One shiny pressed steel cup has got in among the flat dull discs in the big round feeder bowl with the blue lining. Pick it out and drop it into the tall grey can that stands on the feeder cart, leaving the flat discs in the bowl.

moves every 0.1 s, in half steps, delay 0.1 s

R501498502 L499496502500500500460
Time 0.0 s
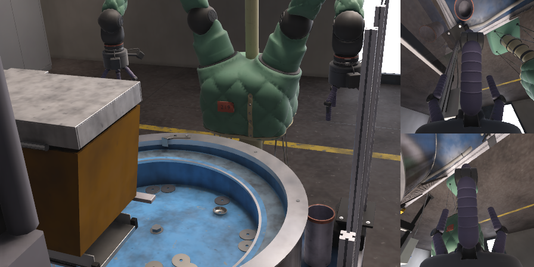C525 R423645652500600500407500537102e449528714 L590637564500600500407500537102e605534639

L492498500500496500460
L480500497500490500460
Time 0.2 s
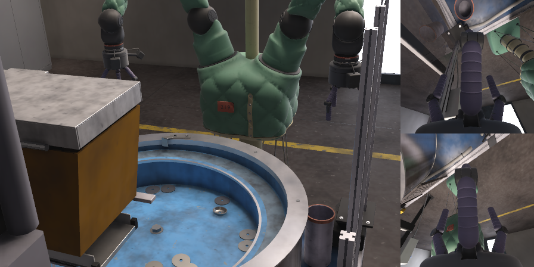C525 R423645652500600500407500537102e449528714 L590637564500600500407500537102e605534639

L461504492499478502500
L441508487501468502500
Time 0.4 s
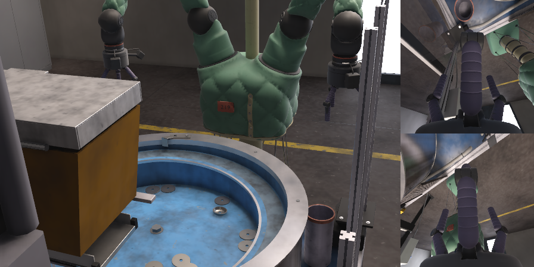C525 R423645653500600500407500537102e449528714 L588637563500600500406500534102e604534639

L426510481501458502462
L417512478501454502500
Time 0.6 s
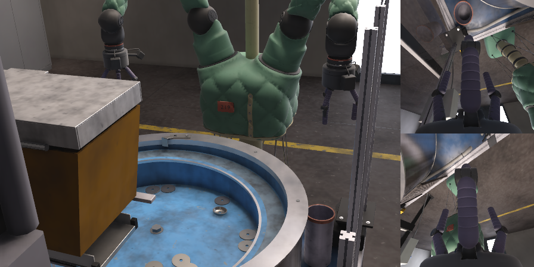C525 R423645653500600500407500537102e449528714 L584638562499600500403499525076e603535637

L413512477501452504500
R499496502 L409514476499450504500
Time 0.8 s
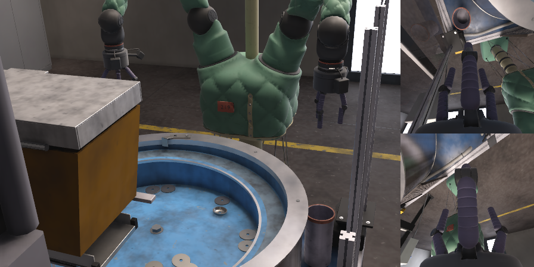C525 R423645652500600500407500537102e449528714 L577640560499600501401499512061e600536635

L409514476499450504500
L409514476499448504500
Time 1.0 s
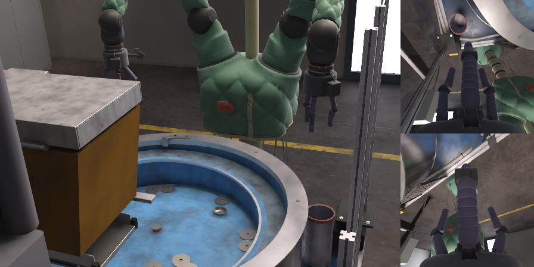C525 R423645652500600500407500537102e449528714 L572640559498600501400498502061e596538632

L409514478501450504500
L410516479501450504500
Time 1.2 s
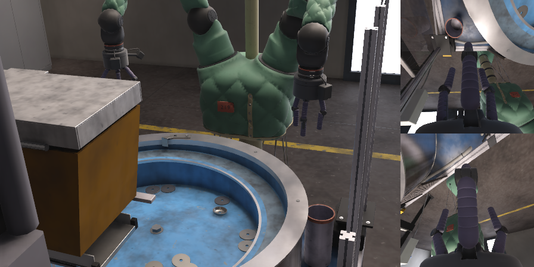C525 R423645652500600500407500537102e449528714 L563642556497600500401497484061e593540629

L410518479501450504500
L411518477501450504500
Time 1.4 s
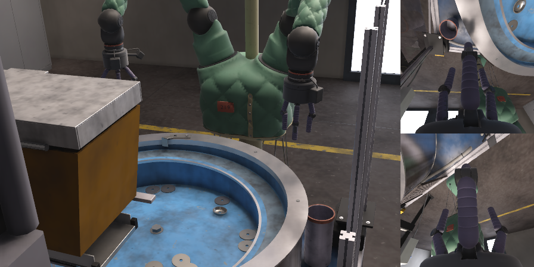C525 R423645652500600500407500537102e449528714 L555644554496600500404496471061e589542627

L411520477501448504500
L410520479501450504500
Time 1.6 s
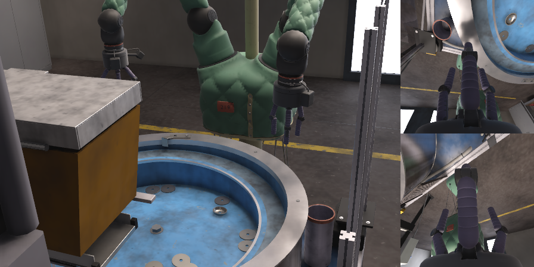C525 R423645652500600500407500537102e449528714 L548645552495600500409495458061e585545624

L410522479499450504500
L410524479499450504500
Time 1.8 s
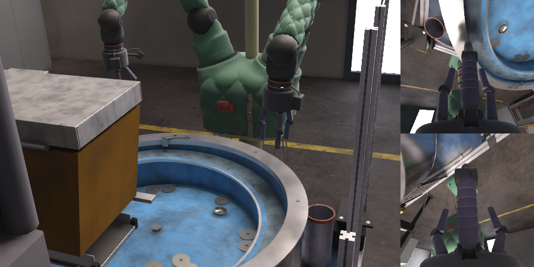C525 R423645652500600500407500537102e449528715 L541647550494600500416495446061e581548622

L412528479499448504500
L414530482501448504500
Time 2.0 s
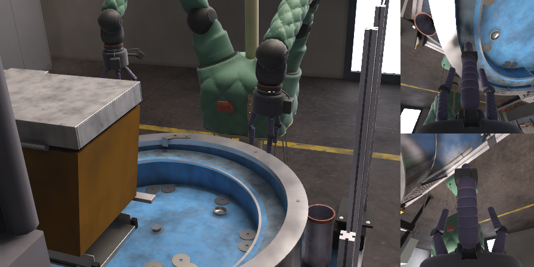C525 R422645652500600500407500537102e449528715 L534649548493600499425494435061e577551620

L416536482501450504500
L417540485501450504500
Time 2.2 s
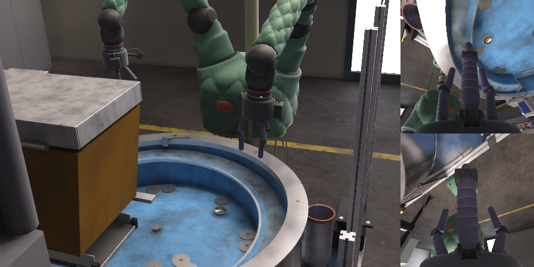C525 R422645652500600500407500537102e449528715 L529651547493600498432494427061e572554618

L421546488499450504500
L424552490499450504500
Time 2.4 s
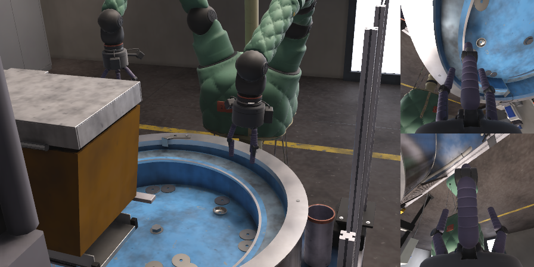C525 R422645652500600500407500537102e449528715 L520655545492600498446494416061e568558616

L434556493499452504500
L445558498501454504500
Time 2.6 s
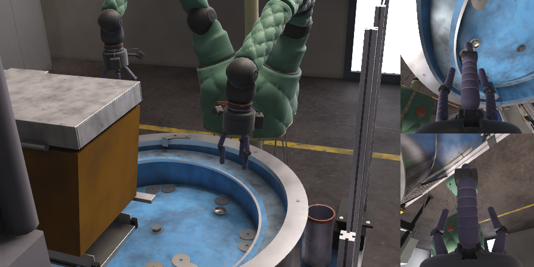C525 R422645652500600500407500537102e449528715 L514660544492600497458493410061e563562615

L459552500501462504500
L472542503499470502500
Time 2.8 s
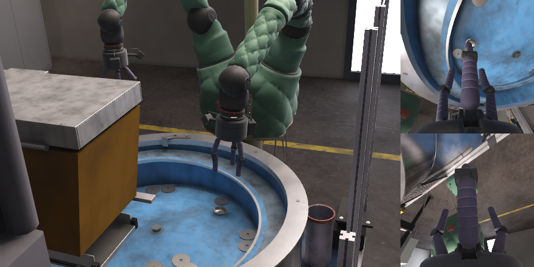C525 R422645652500600500407500537102e449528715 L510665544491600496470494405061e560567614

L485528502499480502500
hold
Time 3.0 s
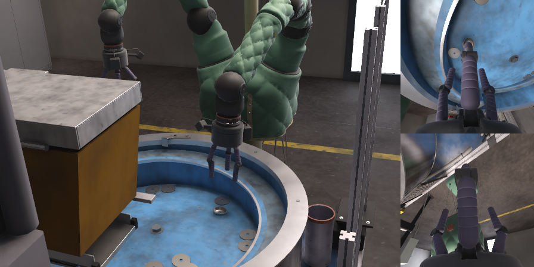C525 R422645652500600500407500537102e449528715 L507668544491599495477493403061e557570613

hold
hold
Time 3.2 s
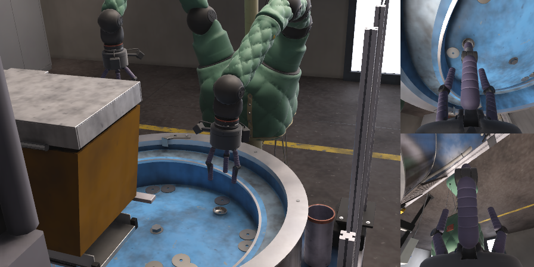C525 R422645653500600500407500537102e449528715 L507670544491599495480494402061e557571613

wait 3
L503496503
L505494503
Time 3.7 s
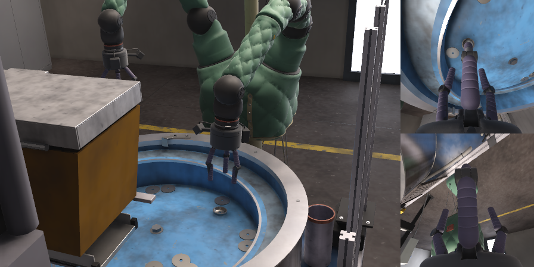C525 R422645653500600500407500537102e449528715 L507670544491599495480493402061e557571613

hold
hold
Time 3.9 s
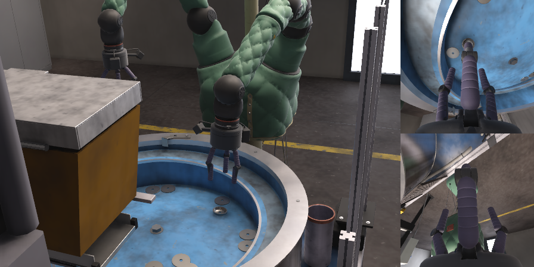C525 R422645652500600500407500537102e449528715 L507670544491599495480493402061e557571613

hold
L500516500
L496540499
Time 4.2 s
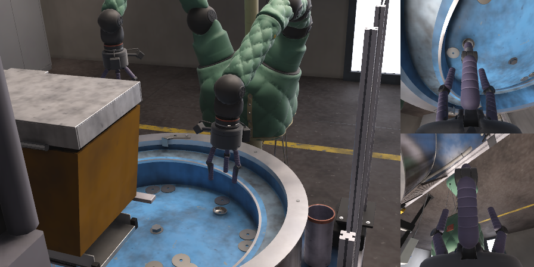C525 R422645653500600500407500537102e449528715 L507669544491599495480493402061e557570613

L493572496
L489594493
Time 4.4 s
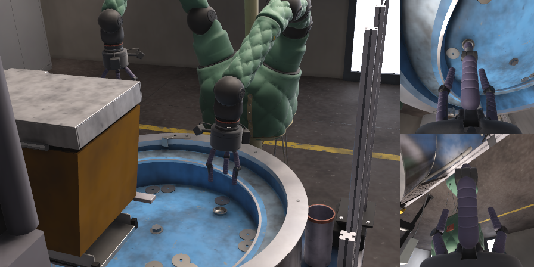C525 R422645653500600500407500537102e449528715 L507672544491599495480493402061e556572613

L489602493
L489596495
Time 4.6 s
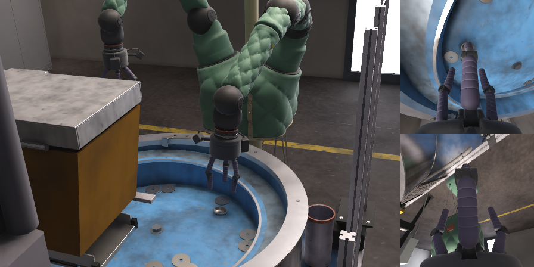C525 R422645653500600500407500537102e449528715 L506679543491599495480494402061e555578611

L493576496
L496556499
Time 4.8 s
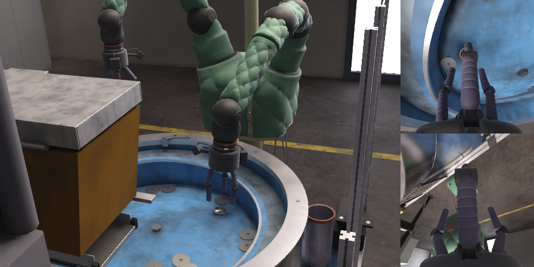C525 R422645652500600500407500537102e449528715 L505685543491599496480494402061e553584610

L500532500
hold
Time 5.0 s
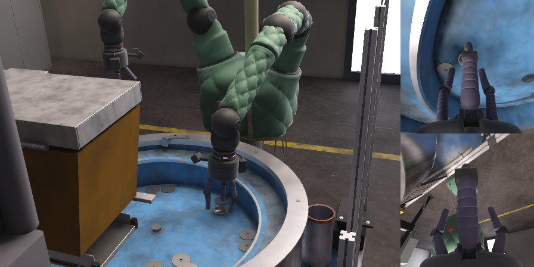C525 R422645652500600500407500537102e449528715 L504693542491599495480494402061e552589609

L501504502
hold
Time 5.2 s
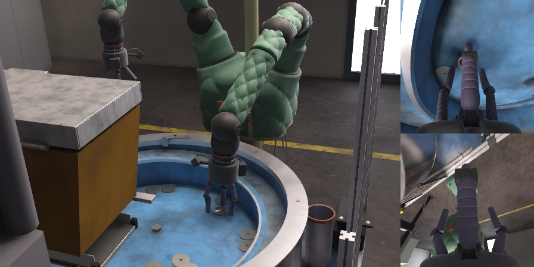C525 R422645653500600500407500537102e449528715 L504694542491599495480494402061e552591609

hold
hold
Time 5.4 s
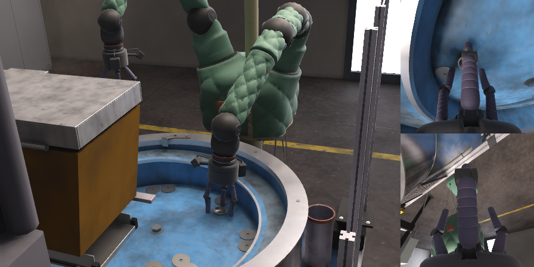C525 R422645653500600500407500537102e449528715 L504695542491599495480493402061e552591609

L499500502498500499471
L499502504
L499502504
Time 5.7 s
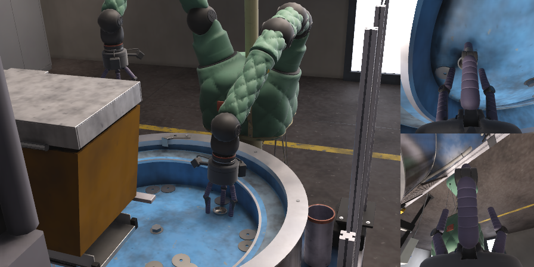C525 R422645653500600500407500537102e449528715 L504695542491599495480493402061e552591609

hold
L501498502
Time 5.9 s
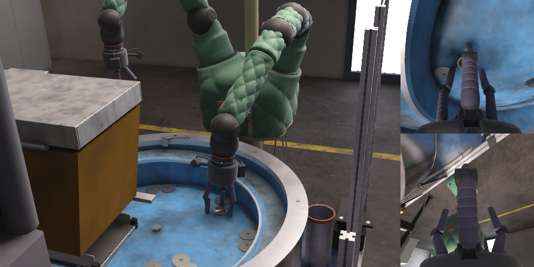C525 R422645653500600500407500537102e449528715 L504695542491599494480493402060e551591609

hold
hold
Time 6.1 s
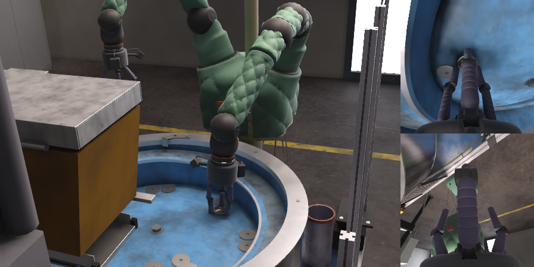C525 R422645653500600500407500537102e449528715 L503695542491599494480493402040e551591609

L503484503
L503466503
L501438504499500502490
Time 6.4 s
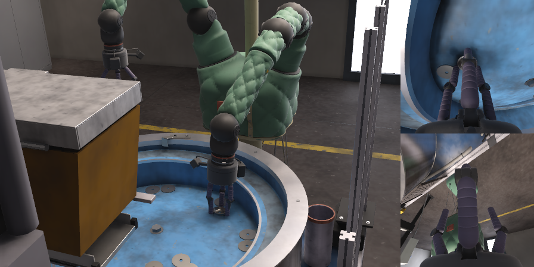C525 R422645653500600500407500537102e449528715 L503695542491599494480493402039e551591609

L497416505
L488406505
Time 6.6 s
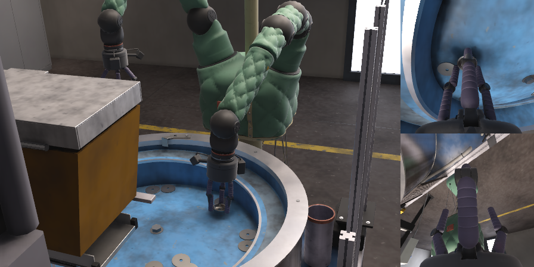C525 R422645652500600500407500537102e449528715 L503692542491599494480492402039e552588610

L482410506
L478426505
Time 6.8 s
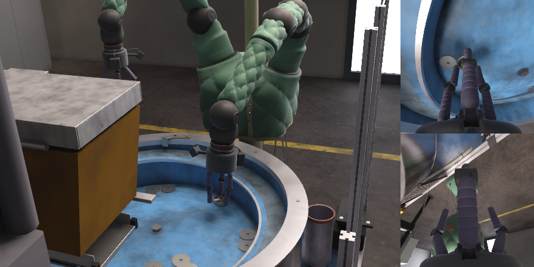C525 R422645653500600500407500537102e449528715 L503685543490599494480492402039e552583611

L482446504
L489466501
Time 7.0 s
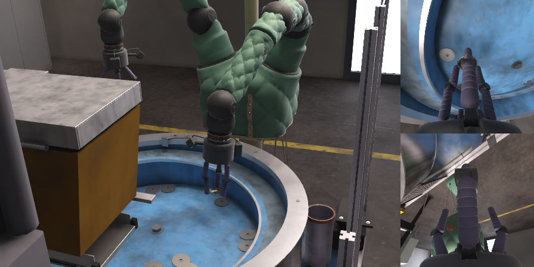C525 R422645653500600500407500537102e449528715 L501680543490599494480492402039e552579612

L496480501
hold
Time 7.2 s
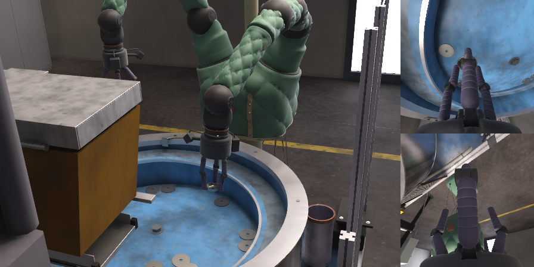C525 R422645653500600500407500537102e449528715 L499675543491599494480493402039e551578612

hold
hold
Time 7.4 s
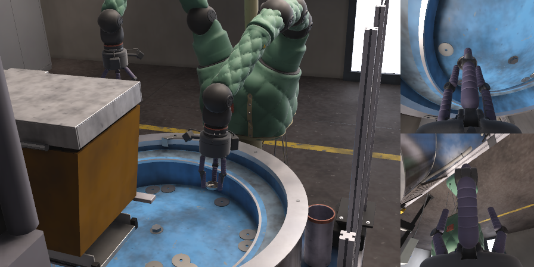C525 R422645652500600500407500537102e449528715 L499675543491599494480493402039e551578612

hold
L518484503
L538472504501500498500
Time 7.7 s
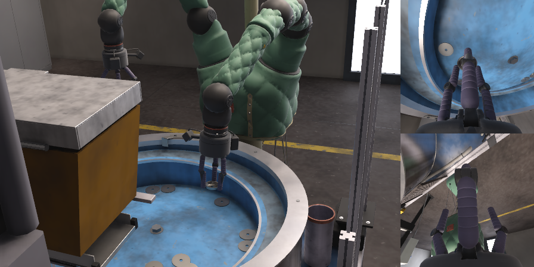C525 R422645653500600500407500537102e449528715 L499674543491599494480493402039e551578612

L568452508
L596440513502500499500
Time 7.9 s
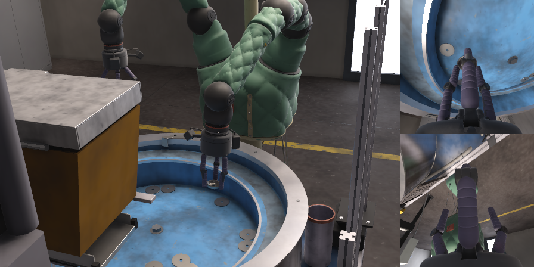C525 R422645652500600500407500537102e449528715 L501673543491599494480492402039e552576613

L616430514502500499500
L628428515503500497500
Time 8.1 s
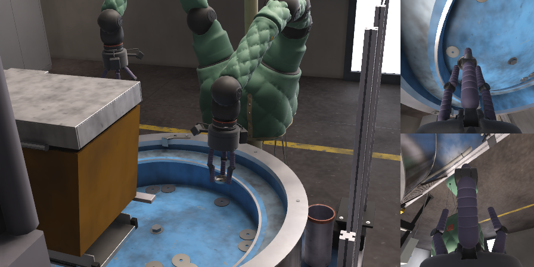C525 R422645652500600500407500537102e449528715 L507669544491599494480493402039e557570613

L635434515
L641442516503500497500
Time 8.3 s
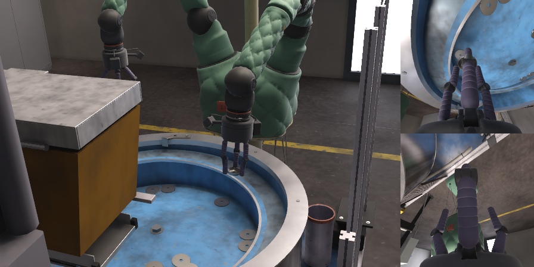C525 R422645653500600500407500537102e449528715 L514665544491599494480493402039e564563615

L644452517503500497500
L648462518503500497500
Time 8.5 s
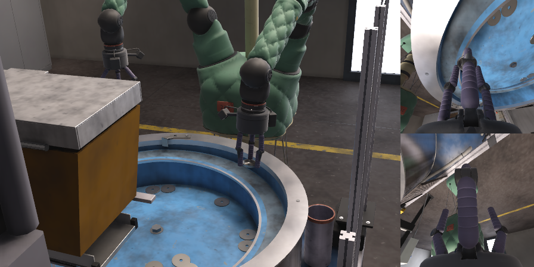C525 R422645653500600500407500537102e449528715 L528659545492600495480494402039e571558617

L649480516503500497500
L649500516503500497500
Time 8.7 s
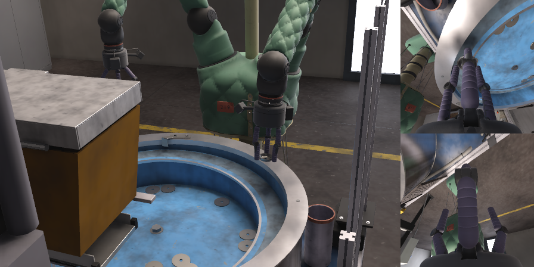C525 R422645652500600500407500537102e449528715 L536656546493600495480494402039e578553619

L643528513503500497500
L634554510
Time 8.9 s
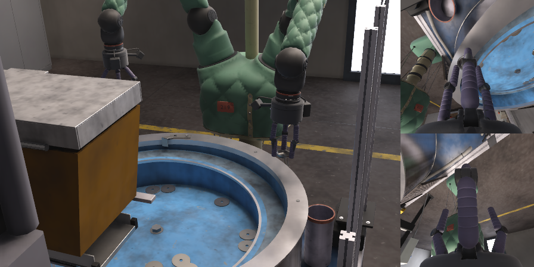C525 R423645653500600500407500537102e449528715 L548655547493600496480495402039e585551621

L614582505
L593604501501500498500
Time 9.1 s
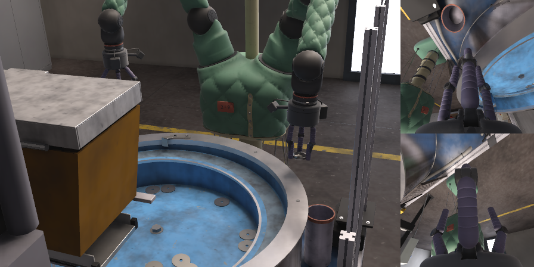C525 R423645653500600500407500537102e449528714 L562659548494600497480496402039e590552621

L566622499
L546630498
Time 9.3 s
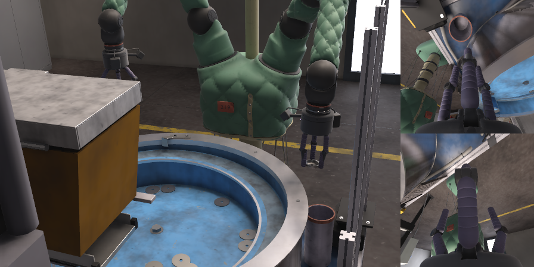C525 R423645652500600500407500537102e449528714 L568664548494600497480496402039e594555619

L528620495499500498500
L515606498
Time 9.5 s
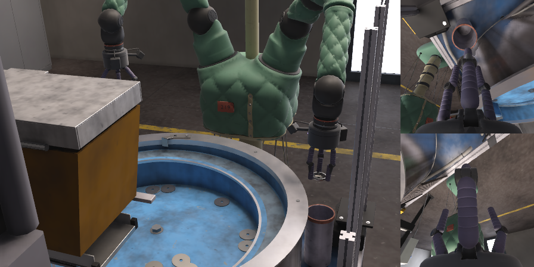C525 R423645652500600500407500537102e449528714 L574677548495600498480497402039e595562616

L506582500
L500560500
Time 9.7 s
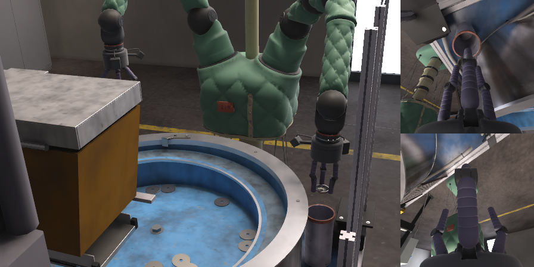C525 R423645652500600500407500537102e449528714 L576686547495600498480497402039e596568613

L500534500
hold
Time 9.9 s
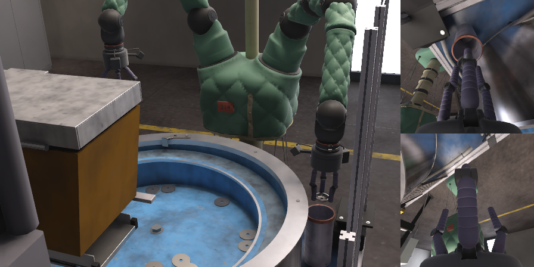C525 R423645652500600500407500537102e449528715 L576692547496600498480497402039e595572612

hold
hold
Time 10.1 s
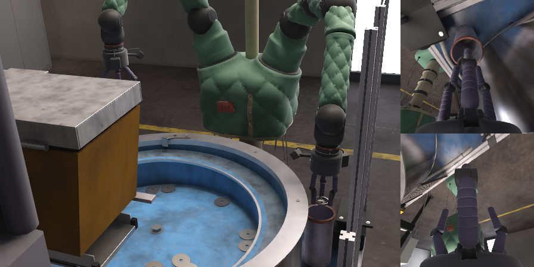C525 R423645652500600500407500537102e449528715 L576694547496600497480497402039e595574611

hold
hold
hold
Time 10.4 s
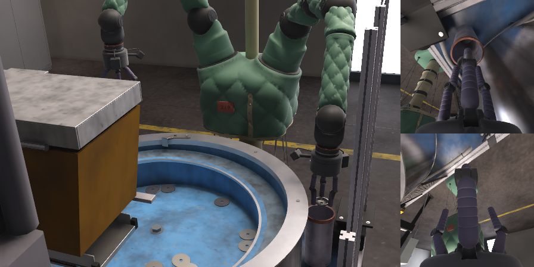C525 R423645652500600500407500537102e449528715 L576694547496600497480497402039e595574611

L499496502
L497496503
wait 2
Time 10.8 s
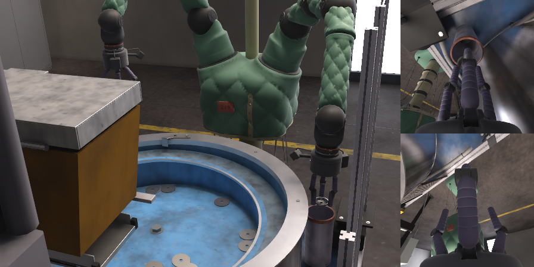C525 R423645652500600500407500537102e449528715 L576695547496600497480497402039e595574611

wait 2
L501498502500500500540
L501498502500500500540
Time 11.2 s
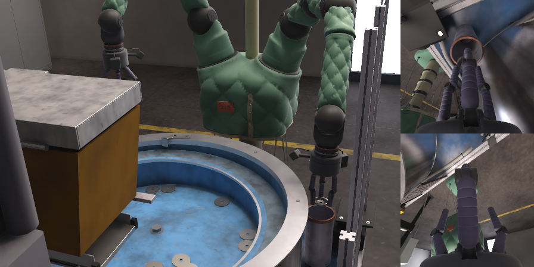C525 R423645652500600500407500537102e449528715 L575694547496600497480497402039e595574611

L499498502500500500540
L499496502500500500540
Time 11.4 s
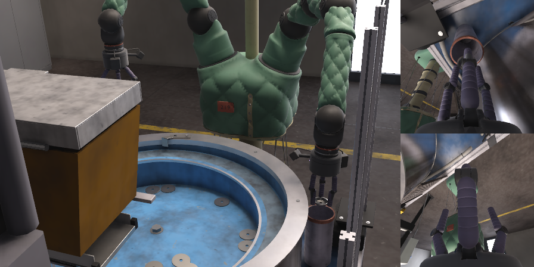C525 R423645652500600500407500537102e449528715 L576695547496600497480497402039e595574611

L499496502500500500535
hold
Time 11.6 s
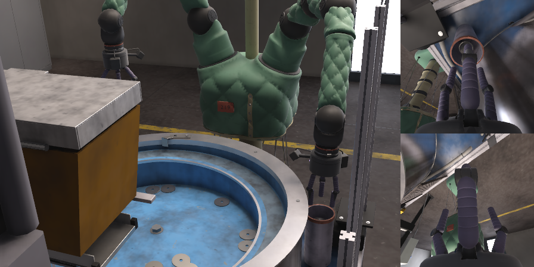C525 R423645652500600500407500537102e449528715 L575695547496600498480497402063e595574611

hold
hold
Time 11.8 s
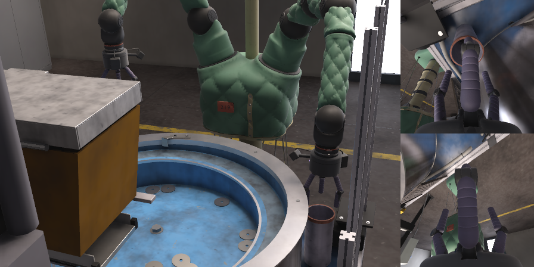C525 R423645652500600500407500537102e449528715 L575695547496600498480497402079e595574611

L501488502
L501470502
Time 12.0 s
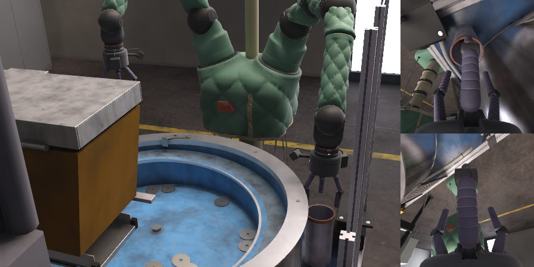C525 R423645652500600500407500537102e449528715 L575695547496600498480497402081e595574611

L499442502e502460507
L499412502
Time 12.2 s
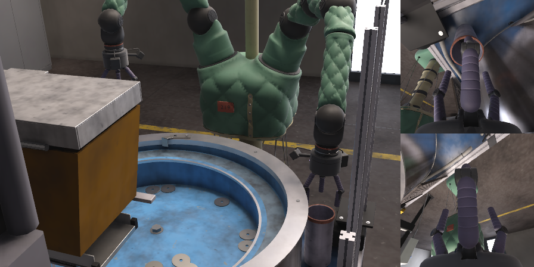C525 R423645652500600500407500537102e449528715 L576693547496600498480497402082e595573612

L500388500
L498370499
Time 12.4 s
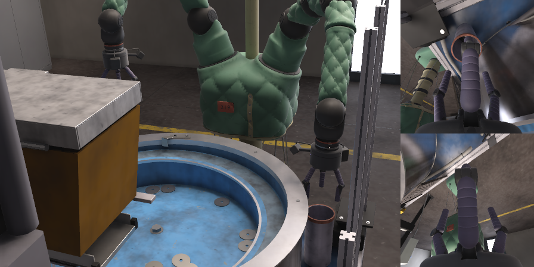C525 R423645652500600500407500537102e449528715 L576690547496600497480497402082e595569613

L496362499
L493358494
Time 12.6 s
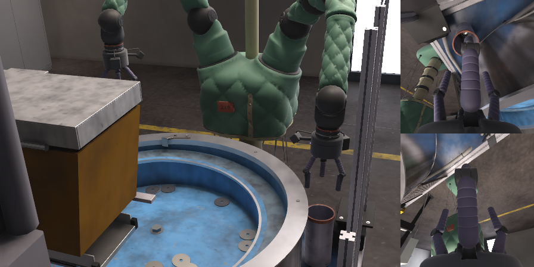C525 R423645652500600500407500537102e449528715 L575678547496600497480496402082e596562615

L488366491
L485378486
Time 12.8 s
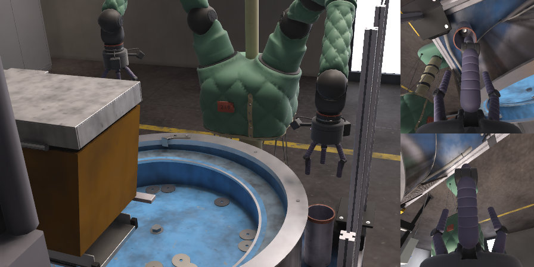C525 R423645652500600500407500537102e449528714 L575667547496600497480496402082e596556618

L484400483
L482424483
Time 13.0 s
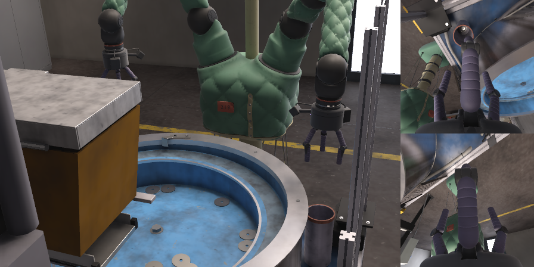C525 R423645652500600500407500537102e449528714 L574657545496600497480496402082e595552621

L485450486
hold
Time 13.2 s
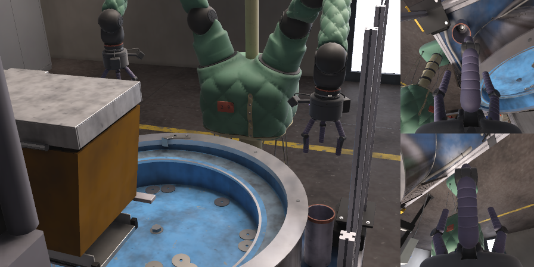C525 R423645652500600500407500537102e449528714 L573651544496600497480497402082e594550622

hold
L500492500
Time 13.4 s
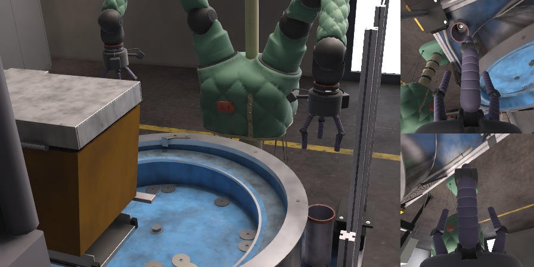C525 R423645652500600500407500537102e449528714 L571648543496600498480497402082e594550622

hold
hold
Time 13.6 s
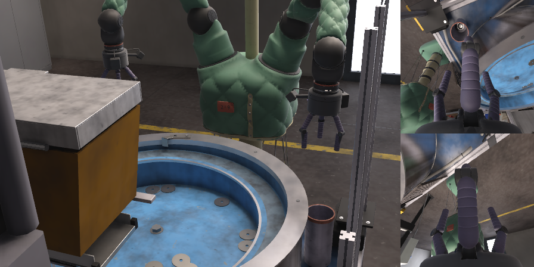C525 R423645652500600500407500537102e449528714 L571648543496600498480497402082e593550622

hold
hold
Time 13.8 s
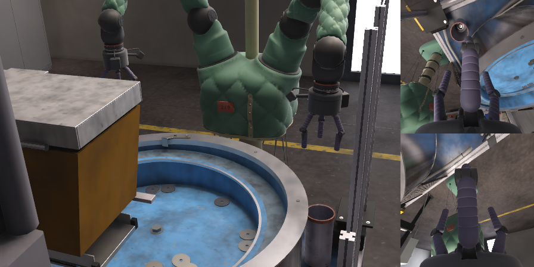C525 R423645652500600500407500537102e449528715 L571647543496600498480497402082e593550622

L501498502
hold
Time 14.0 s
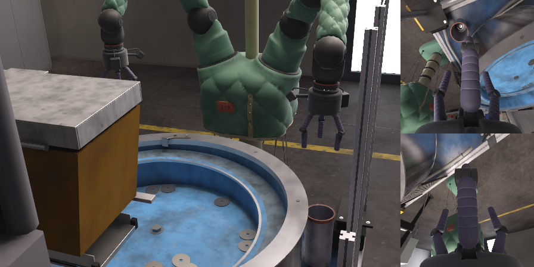C525 R423645652500600500407500537102e449528715 L571647543496600498480497402082e593550622

hold
hold
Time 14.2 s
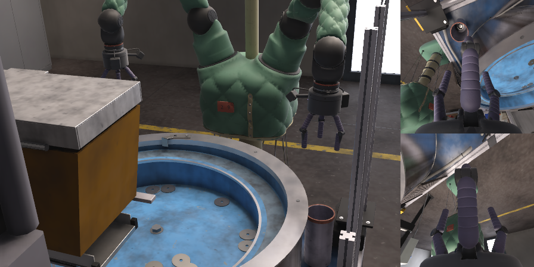C525 R423645652500600500407500537102e449528714 L571648542496600498480497402082e593550622

hold
hold
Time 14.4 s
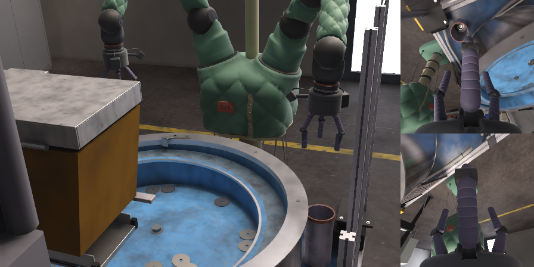C525 R423645652500600500407500537102e449528714 L571648543496600498480497402082e593550622

done
